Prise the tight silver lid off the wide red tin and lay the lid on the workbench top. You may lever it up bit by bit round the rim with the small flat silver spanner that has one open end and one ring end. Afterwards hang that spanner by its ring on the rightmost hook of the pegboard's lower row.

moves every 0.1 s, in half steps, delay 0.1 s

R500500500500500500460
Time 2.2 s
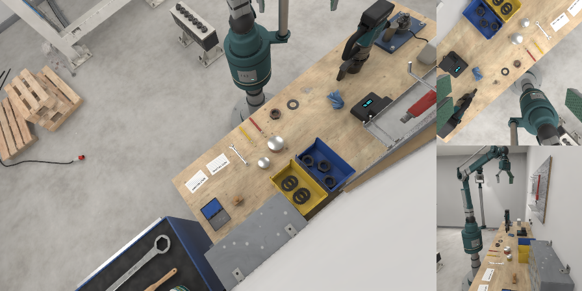C565 R524621395500600500401500513164e472595538

R499516499500498500460
R496538496500494500460
R492568490500490500500
R491594486500488500464
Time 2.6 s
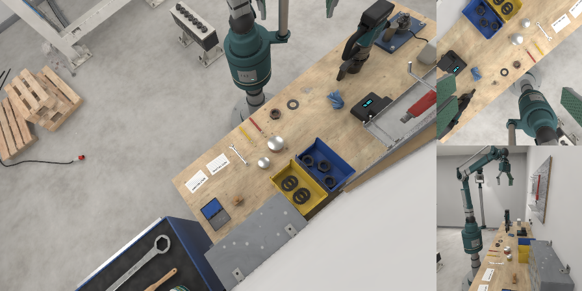C565 R523627394500600500400500510145e472595540

R491608483500486500500
R489608485500484500500
R489606485500484500500
R489606485500484500500
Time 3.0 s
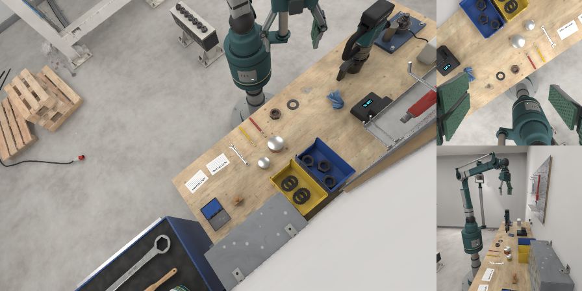C565 R521648391500600500400500500124e471595543

R489606485499484501500
R489606485499484501500
R489608485500484500500
R488608486500486500500
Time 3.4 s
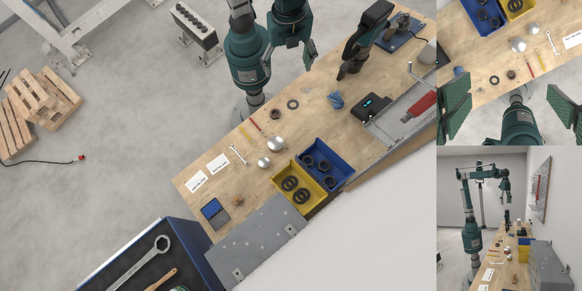C565 R519676388500600500401500486118e471595543

R487608488499486501500
R485606487499484501500
R485608484500484500500
R487606485500484500500
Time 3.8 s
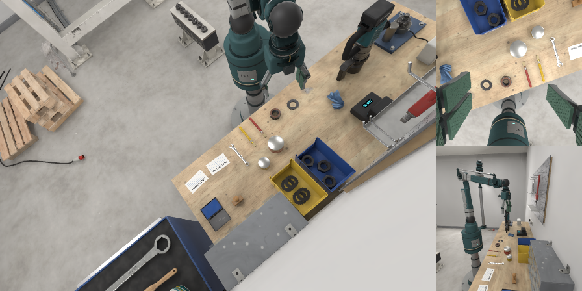C565 R515701385500600500403500474118e473595538

R488606486499484501500
R488608486499484501500
R489606485500486500500
R489604485500486500500
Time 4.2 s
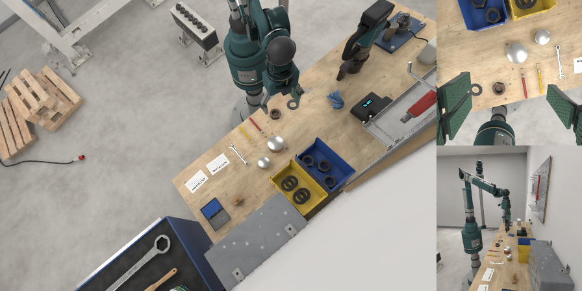C565 R513725382500600500407500462118e475595529

R489604485499484501500
R489606485499484501500
R489606482500484500500
R486606482500484500500
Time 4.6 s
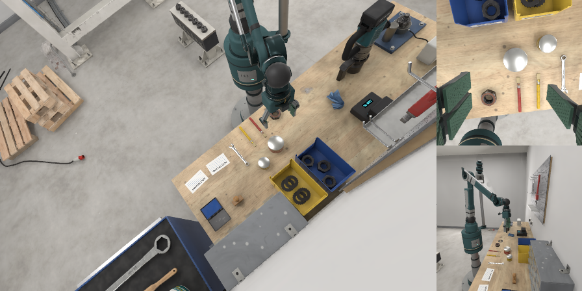C565 R510749378500600500413500451118e479596515

R487604485500486500500
R490604488500486500500
R492600490500488503500
R494594492500492503500
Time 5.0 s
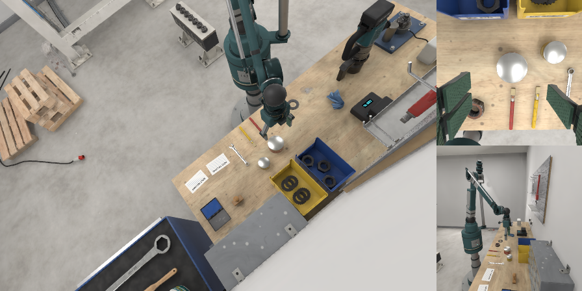C565 R508773375501600500419501441118e482599496

R496586496
R499582499500498500500
R501568499
R500550497
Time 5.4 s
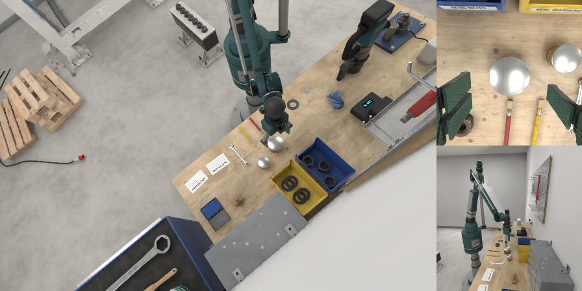C565 R507793374500600499421500439118e485605479

R501528499
R500510500
hold
R500500500
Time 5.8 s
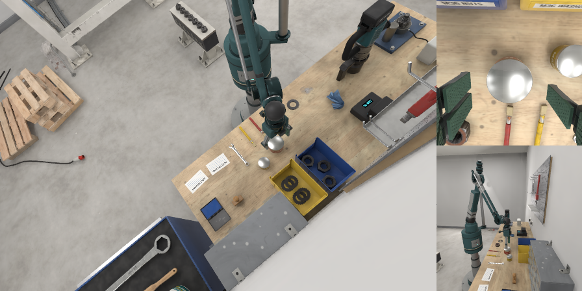C565 R507798374500600500421500439118e487608472

hold
hold
R499518501
R499534501
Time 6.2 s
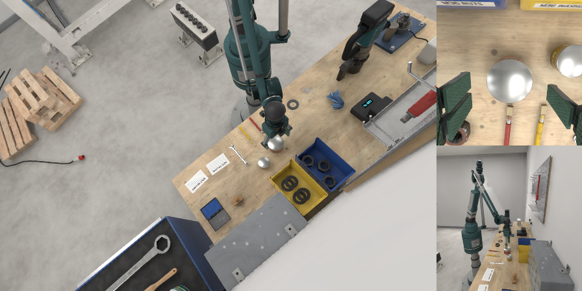C565 R507798374500600500421500439118e487608472

R499538499
R499532501
R499526501
R501520501
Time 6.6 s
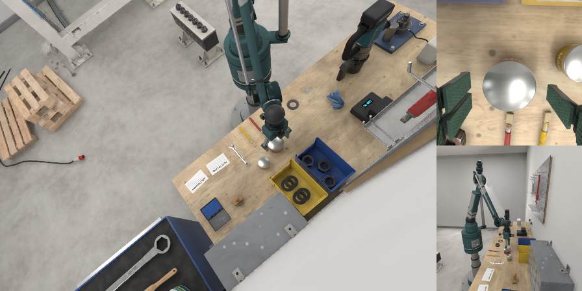C565 R507807374500600499421500439118e488611465

R501512501
hold
hold
hold
R500500500500500500460
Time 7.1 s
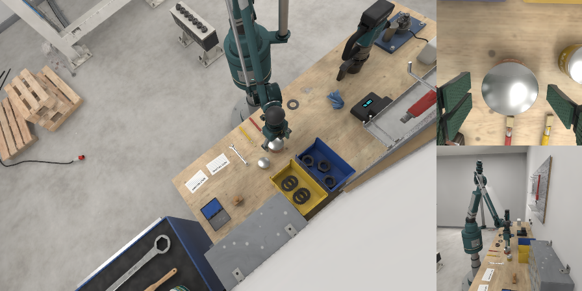C565 R507809374500600500421500439118e489612462

R500500500500500500460
R500500500500500500460
hold
R500500500500500500460
R500500500500500500460
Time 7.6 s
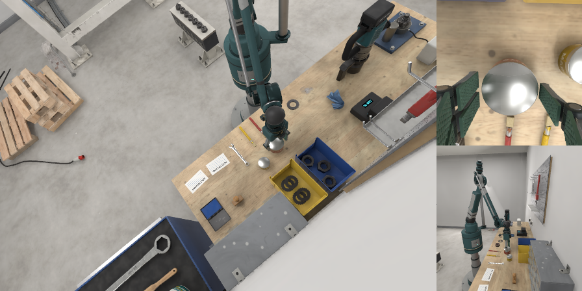C565 R507809374500600500421500439087e489612462

R500500500500500500490
R500500500500500500490
R500500500500500500490
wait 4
R497500497495500509500
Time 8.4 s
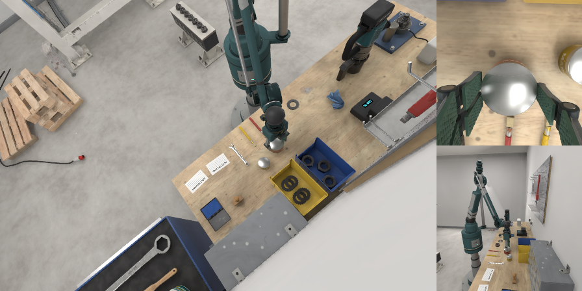C565 R507809374500600500421500439086e489612462

R494500495487500518500
R494502495483500522500
R494502495481500524500
R494502495484500523500
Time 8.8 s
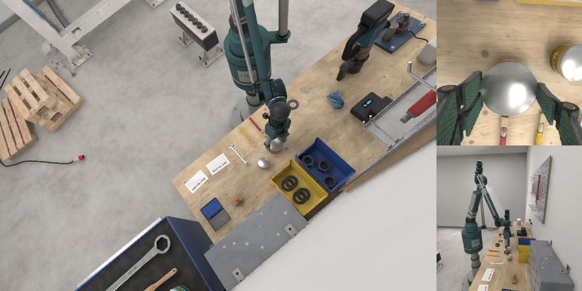C565 R506809374489599491422486440085e492612464

R494504495485500522500
R497502494489500515500
R498502496496500504500
R497502497509502490500
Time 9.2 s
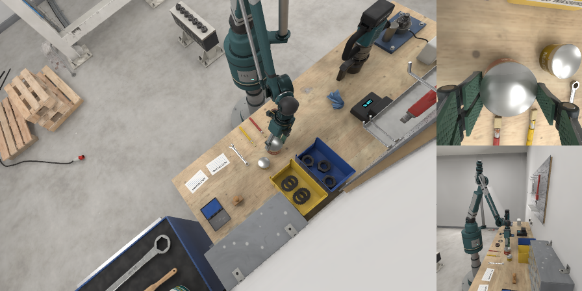C565 R505809373478596483424472441085e496612465

R497498497519502476500
R497494497523500469500
R496492499521500471500
R497488497512500481500
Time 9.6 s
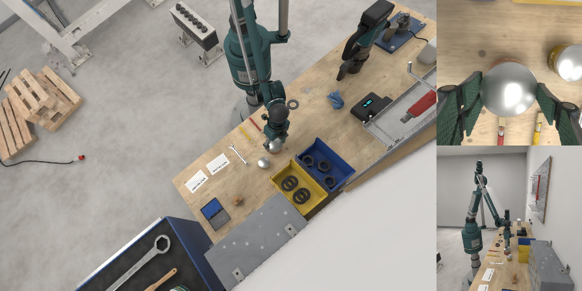C565 R505808373494600496421493439085e491612464

R500482500504500493500
R499474501
R499470499
R500472500
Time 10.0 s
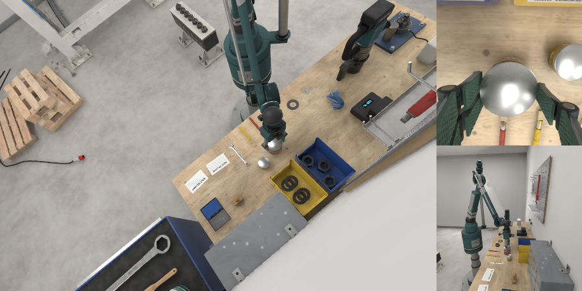C565 R504803372500600500421500439085e487611465

R500478500
hold
R500496500
hold
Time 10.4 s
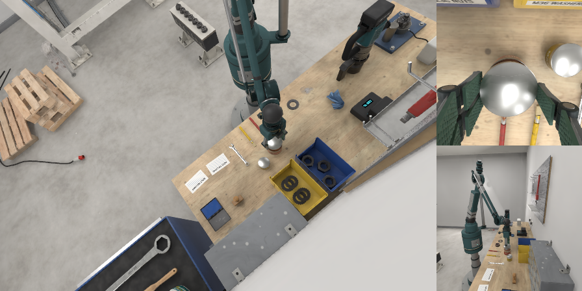C565 R504799372500600500421500439085e486609470

hold
R488500486
R472500469
R454500447
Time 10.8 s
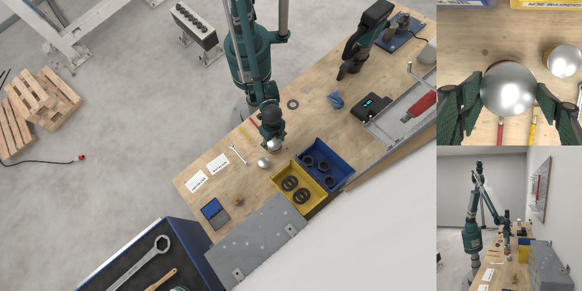C565 R502799370500600500421500439085e486609469

R442502430
R436504422
R436502422
R436502422
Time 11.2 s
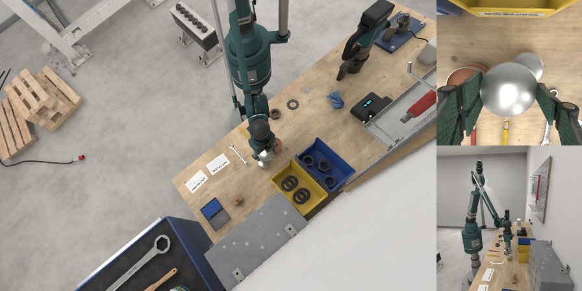C565 R490800355501600501421502439085e481613461

R435502419
R435500419
R436500422
R442508430
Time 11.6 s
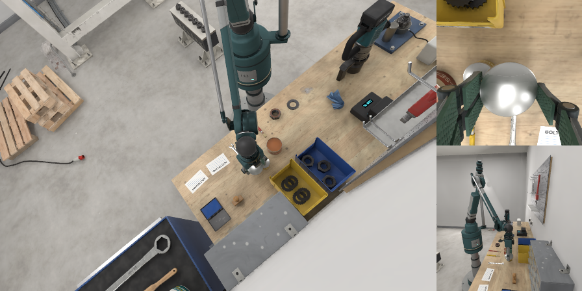C565 R475800338501600502421502439085e475618451

R449520440
R466538461
R482552478
R495560490
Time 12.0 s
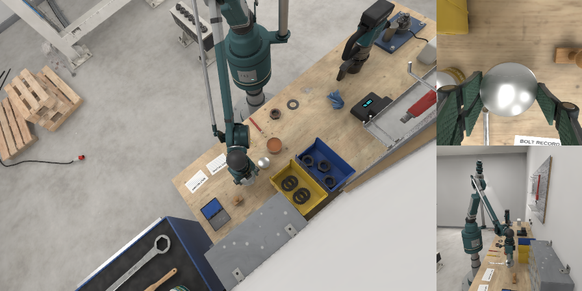C565 R466806327501600501421501439085e471625441

R500560497
R503550503
R503536503
R501522501
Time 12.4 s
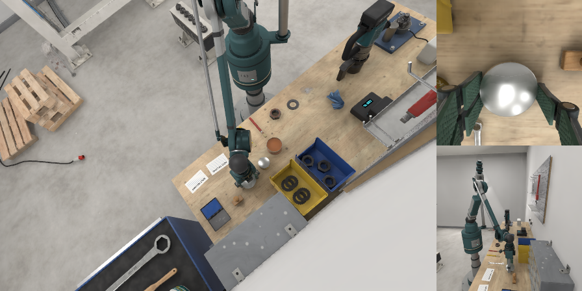C565 R466817326500600499421500439085e470632433

R499514499
hold
hold
R499506499500500500523
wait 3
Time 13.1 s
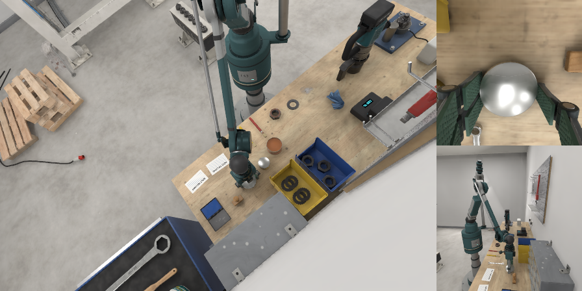C565 R466820326500600500421500439085e470633431

hold
hold
hold
hold
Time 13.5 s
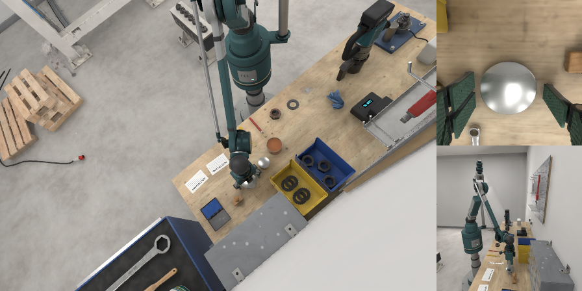C565 R466821326500600500421500439108e470634431

R500478500
R500454500
R499430507
R497424519500500500460
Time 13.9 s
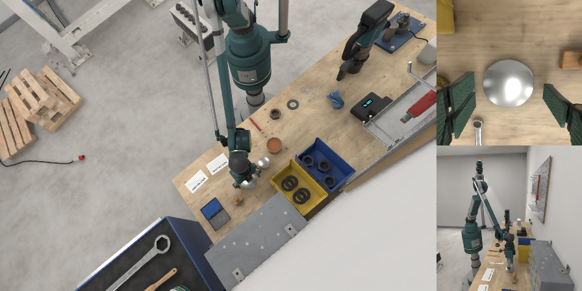C565 R466814326500600500421500439108e470631434

R487442547500500500460
R476470573500500500460
R472488590
R469496599500500500500
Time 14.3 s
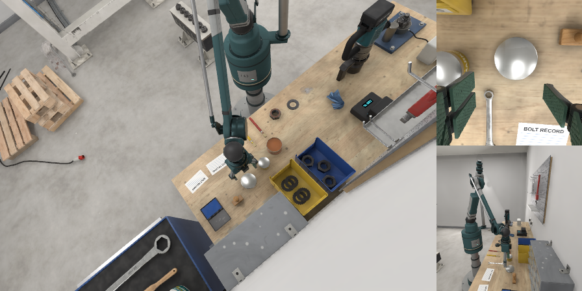C565 R462803338500600499421500439106e470621446

R469502602501500501460
R471506600504500501465
R474514585
R479524562
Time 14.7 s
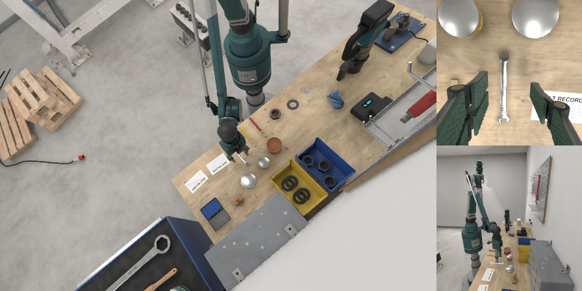C565 R456804360500600498421499439068e467614459

R489530533
R496530510
R500518500
hold
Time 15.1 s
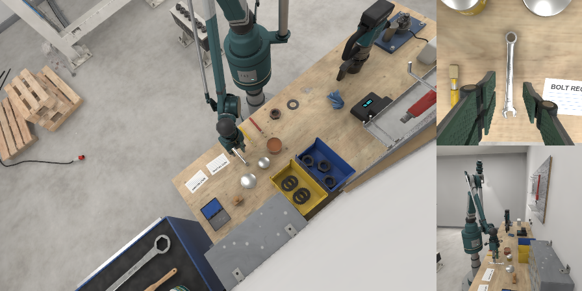C565 R454810366500600499421499439044e465614458

R500500500
hold
R500504500500500500492
R500518497
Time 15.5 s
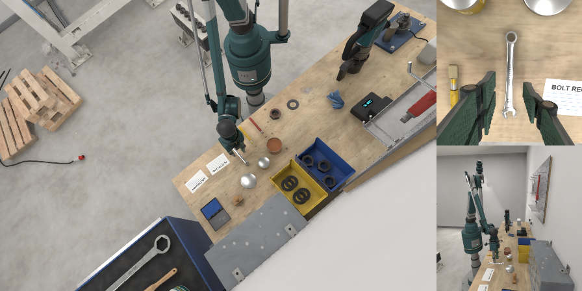C565 R454810366500600500421500439044e465615457

R500534494
R500536494
R500528497
R500524500
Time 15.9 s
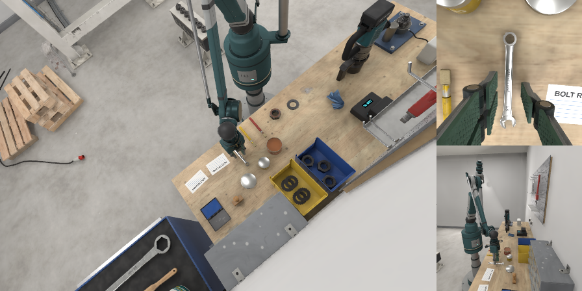C565 R454817365500600500421500439037e465618451

R500520500
R500510500
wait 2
R500508500500502500490
R500508500500502500490
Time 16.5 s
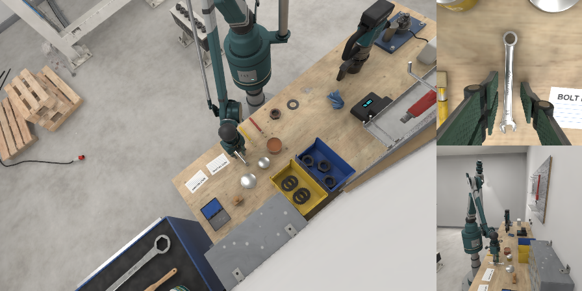C565 R454819365500600500421500439036e464620449

R500508500500500500490
hold
hold
R500506500500500500473
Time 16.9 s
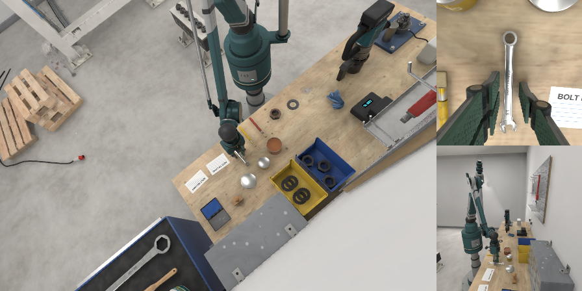C565 R454819365500600500420500439027e464620449

hold
hold
hold
hold
hold
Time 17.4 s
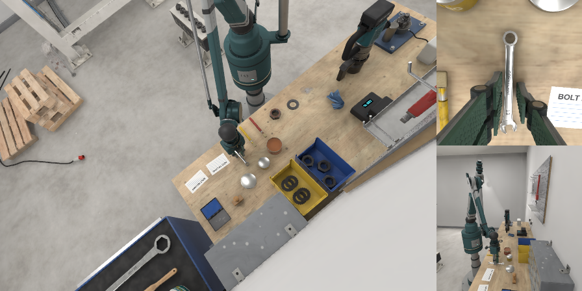C565 R454819365500600500420500439015e464620448

hold
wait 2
R499494499
R499480499
R500458500
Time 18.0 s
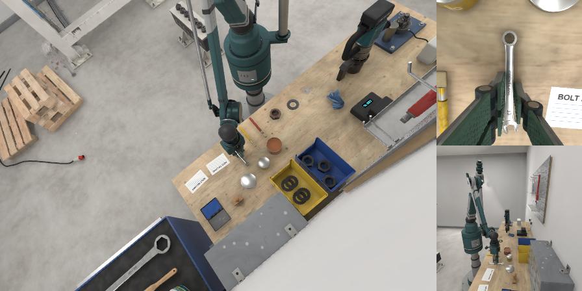C565 R454819365500600500421500439014e464620449

R500444500
R500446500
R500456500
R500474500
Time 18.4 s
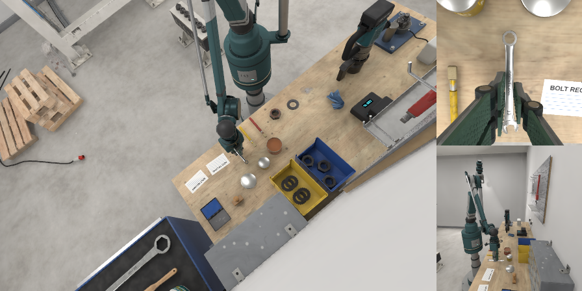C565 R453809365500600500420500439014e465615458

hold
hold
hold
R506478497499498499500
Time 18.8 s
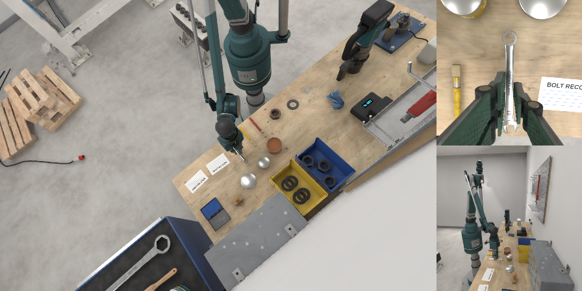C565 R453805365500600500420500439014e466613461

R513452495497496494500
R521422495492494490500
R526404489488492489500
R532396489488490489500
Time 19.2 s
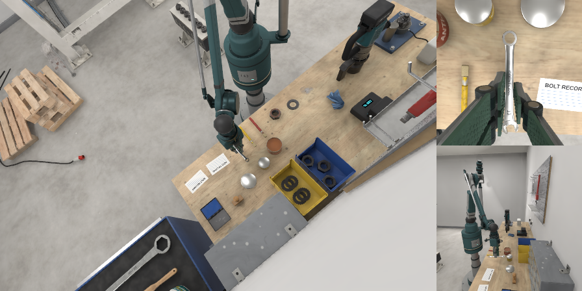C565 R456795364503600498422501437014e467608469

R532396489490490488500
R532396489488490486500
R532396489488490486500
R533396487488490486500
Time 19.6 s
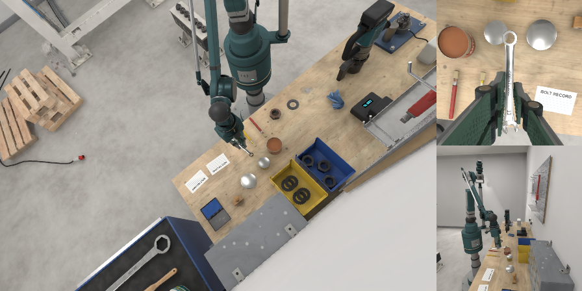C565 R463772361511599492427503431014e470601489

R533394487488490486500
R531392487488490486500
R529392489488492486500
R529394489487492485500
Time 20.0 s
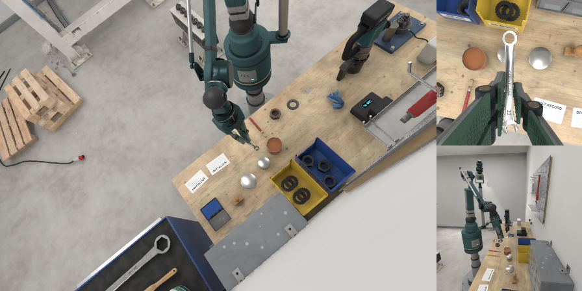C565 R470748359520597486433503426014e472597506

R529396489488490484500
R531398487489490485500
R532398483488490486500
R532394486488490486500
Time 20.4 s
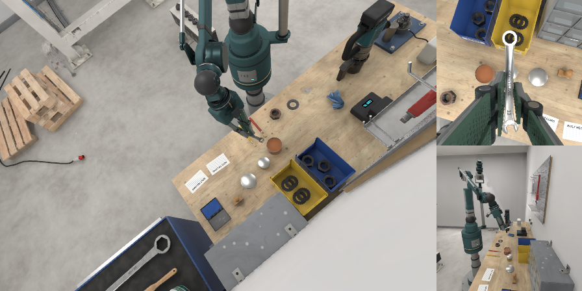C565 R476725356530593481439504421014e473595518

R529394489489490485500
R531394490489490485500
R534396490487490485500
R534396490487490485500
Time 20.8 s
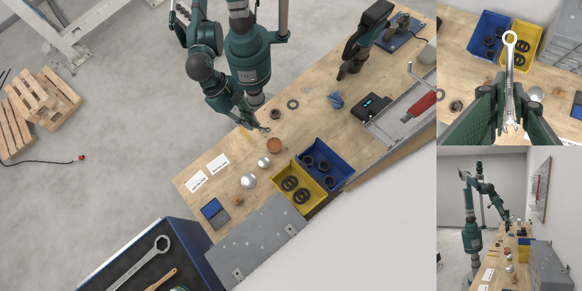C565 R483701354539589478445503416014e474595526

R531394487489490485500
R529396486489490485500
R529402486489490485500
R525416490491494486500
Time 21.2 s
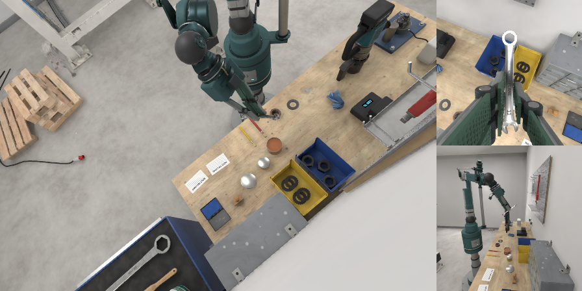C565 R490678351548584475452501412014e475595530

R518438492494496489500
R511466497495496493500
hold
hold
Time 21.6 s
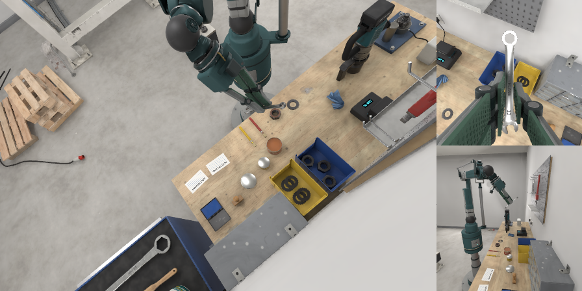C565 R494665350554580473456500410014e475595530

R500500500499500499500
R503498500
R517498496500506500500
R534496493500510500500
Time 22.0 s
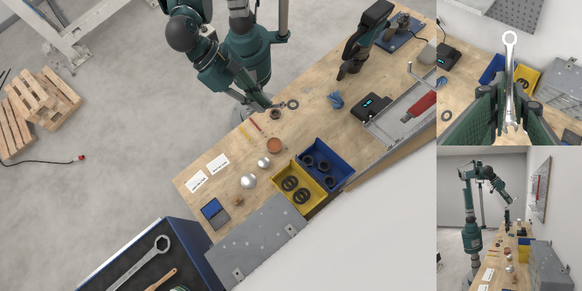C565 R494664350555579473456499410014e475595530

R556494489500516500500
R573492485499522499500
R581492485497524500500
R579492485497526500500
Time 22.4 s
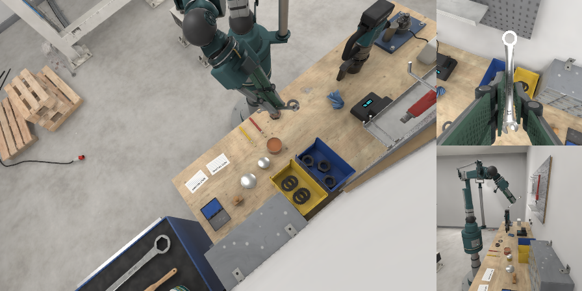C565 R506663347551579467446500416014e475595533

R579492485497526497500
R581492485497524497500
R580492484497524497500
R576492482497522497500
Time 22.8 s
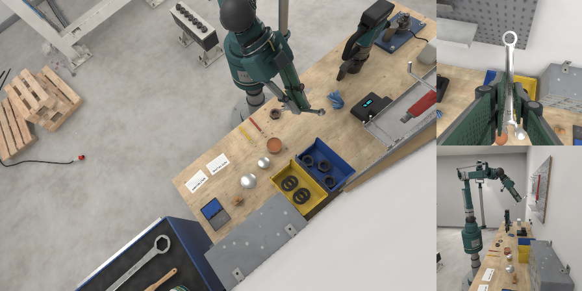C565 R523662344543580458431499428014e474595537

R559492486497518497500
R541496491500512497500
R520498496500506497500
hold
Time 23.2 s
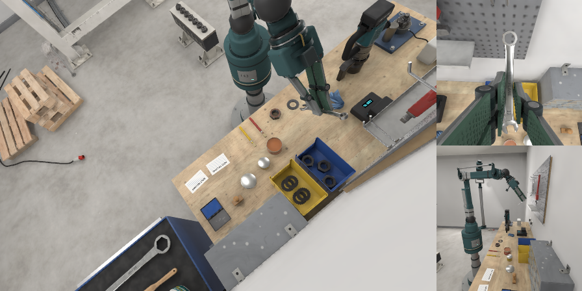C565 R537661341537579452421499438014e474595535

hold
hold
hold
R500500500
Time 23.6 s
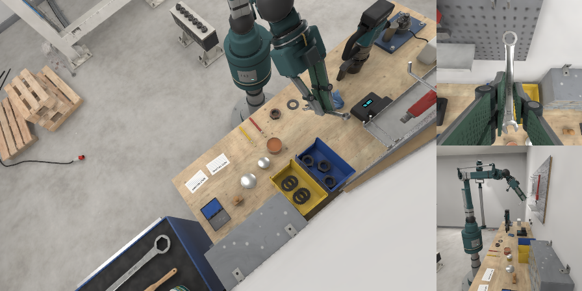C565 R537661341537579451421500439014e474595535

R501494499
R504486496
R507474493
R509462487
R511460485
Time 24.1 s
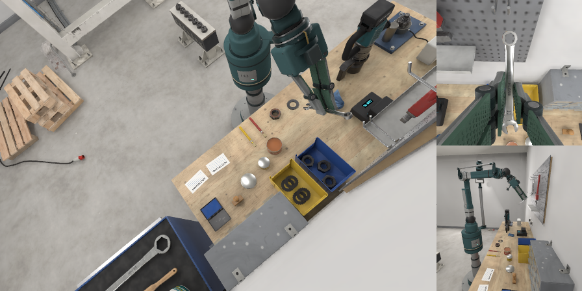C565 R538658340537579451421500439014e474595534

R512468484
R515480484
R516494482
R515502481
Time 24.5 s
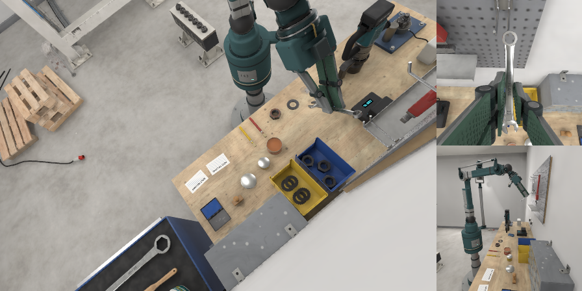C565 R541651336537579452421500439014e475595530

R511502485
R507502493
hold
R500504500
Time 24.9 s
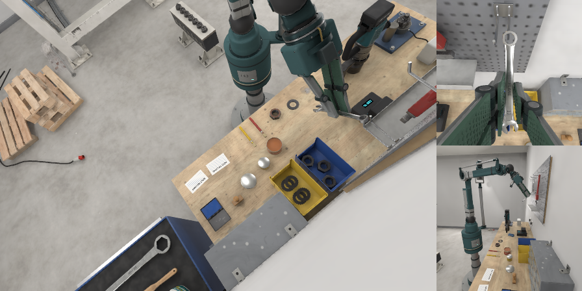C565 R543651333537579451421500439014e476595527

R501508499
R503512497
R503512497
R504516496497500497500
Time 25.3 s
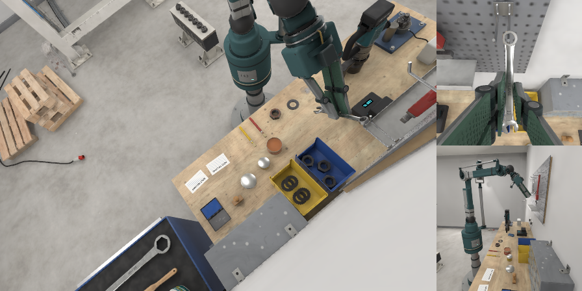C565 R544653333537579451421500439014e476595527

R507522493494500495500
R507530490487500491500
R509534487479500484500
R513532482472500480500
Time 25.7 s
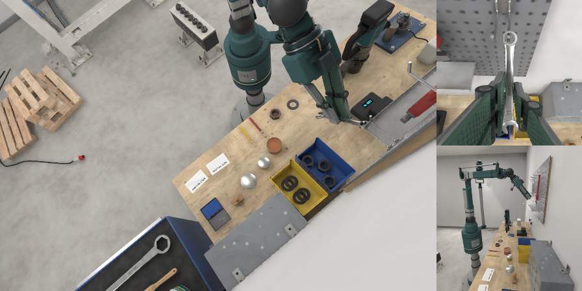C565 R545658331540575447421500439014e475595528

R516528479469500477500
R517522478468500476500
R519520474468500476500
R521520471469500475500
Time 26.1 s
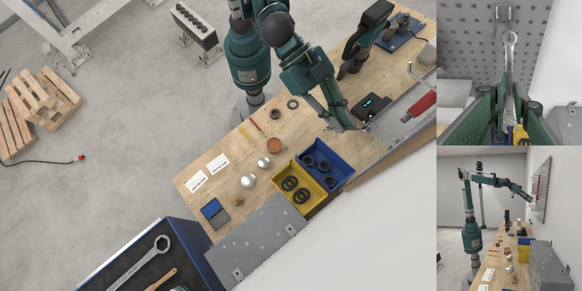C565 R549664327551553433421499439014e474595532

R525520469468500473500
R524518471468500476500
R524518471469500477500
R517516478478500483500
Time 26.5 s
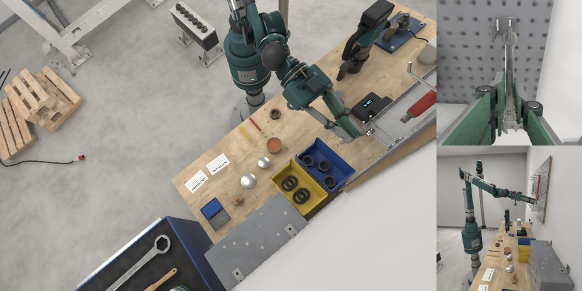C565 R554669320559524423421500439014e476595525

R507508490488500492500
R501502499
hold
hold
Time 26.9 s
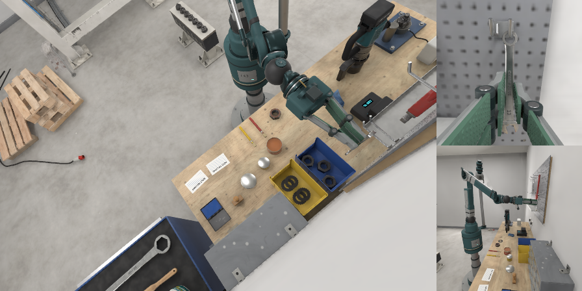C565 R556670317560510421421499439014e478596517

R500502500500500500536
hold
hold
hold
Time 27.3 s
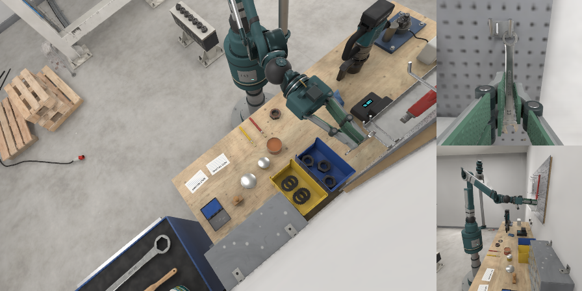C565 R556670317560510421420500439014e478596517

hold
hold
R497500503
R492498512
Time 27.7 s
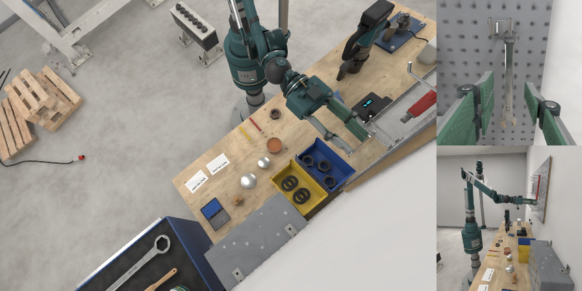C565 R556671317560511421421499439050e478596518

R483498522500500500540
R473498535500500500540
R463496547500500500540
R455492559500500500540
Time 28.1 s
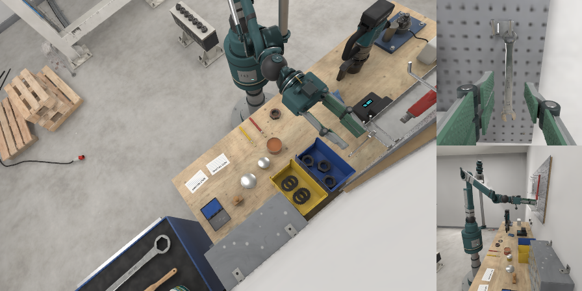C565 R553670322560511421421500439050e476595523

R449492565500500500540
R444494571500500500540
R451494563500498500540
R464494546500500500540
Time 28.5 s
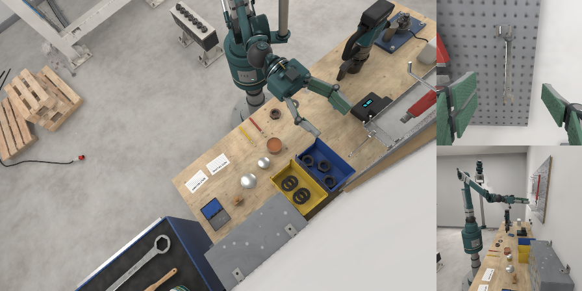C565 R542669336560511421421500439114e473595540

R481498524500500500532
hold
R499500499
hold
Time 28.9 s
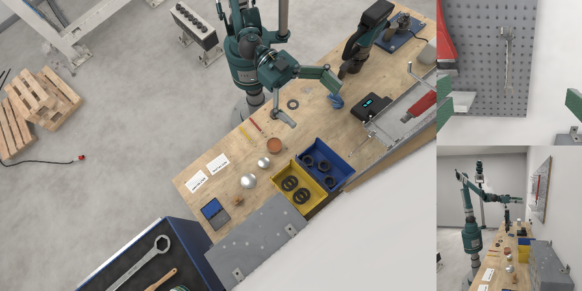C565 R536668343561511421421499439164e473596548

hold
hold
hold
hold
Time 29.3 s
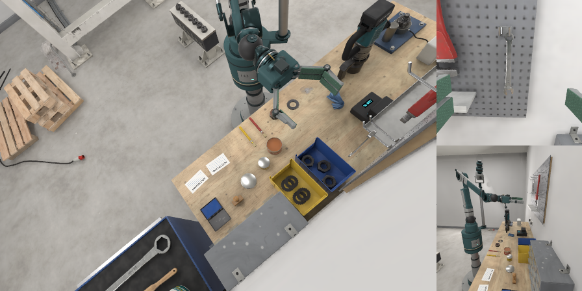C565 R536668343561511421421499439164e473596547

hold
hold
hold
hold
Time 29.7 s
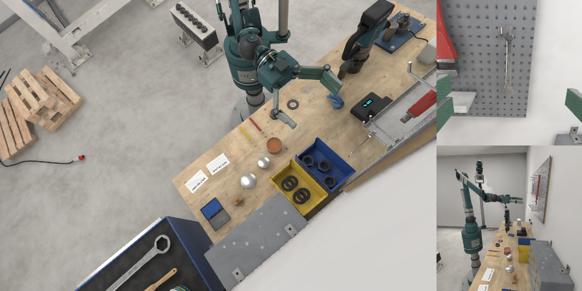C565 R536668343561511421421499439164e473596547

hold
hold
hold
hold
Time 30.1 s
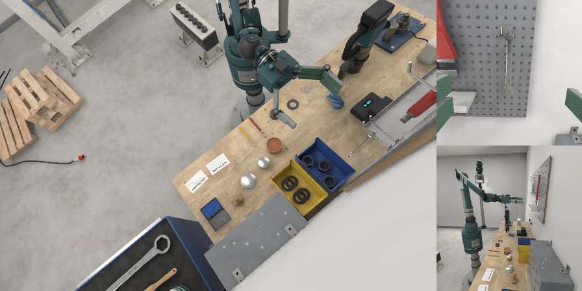C565 R536668343561511421421499439164e473596547

done
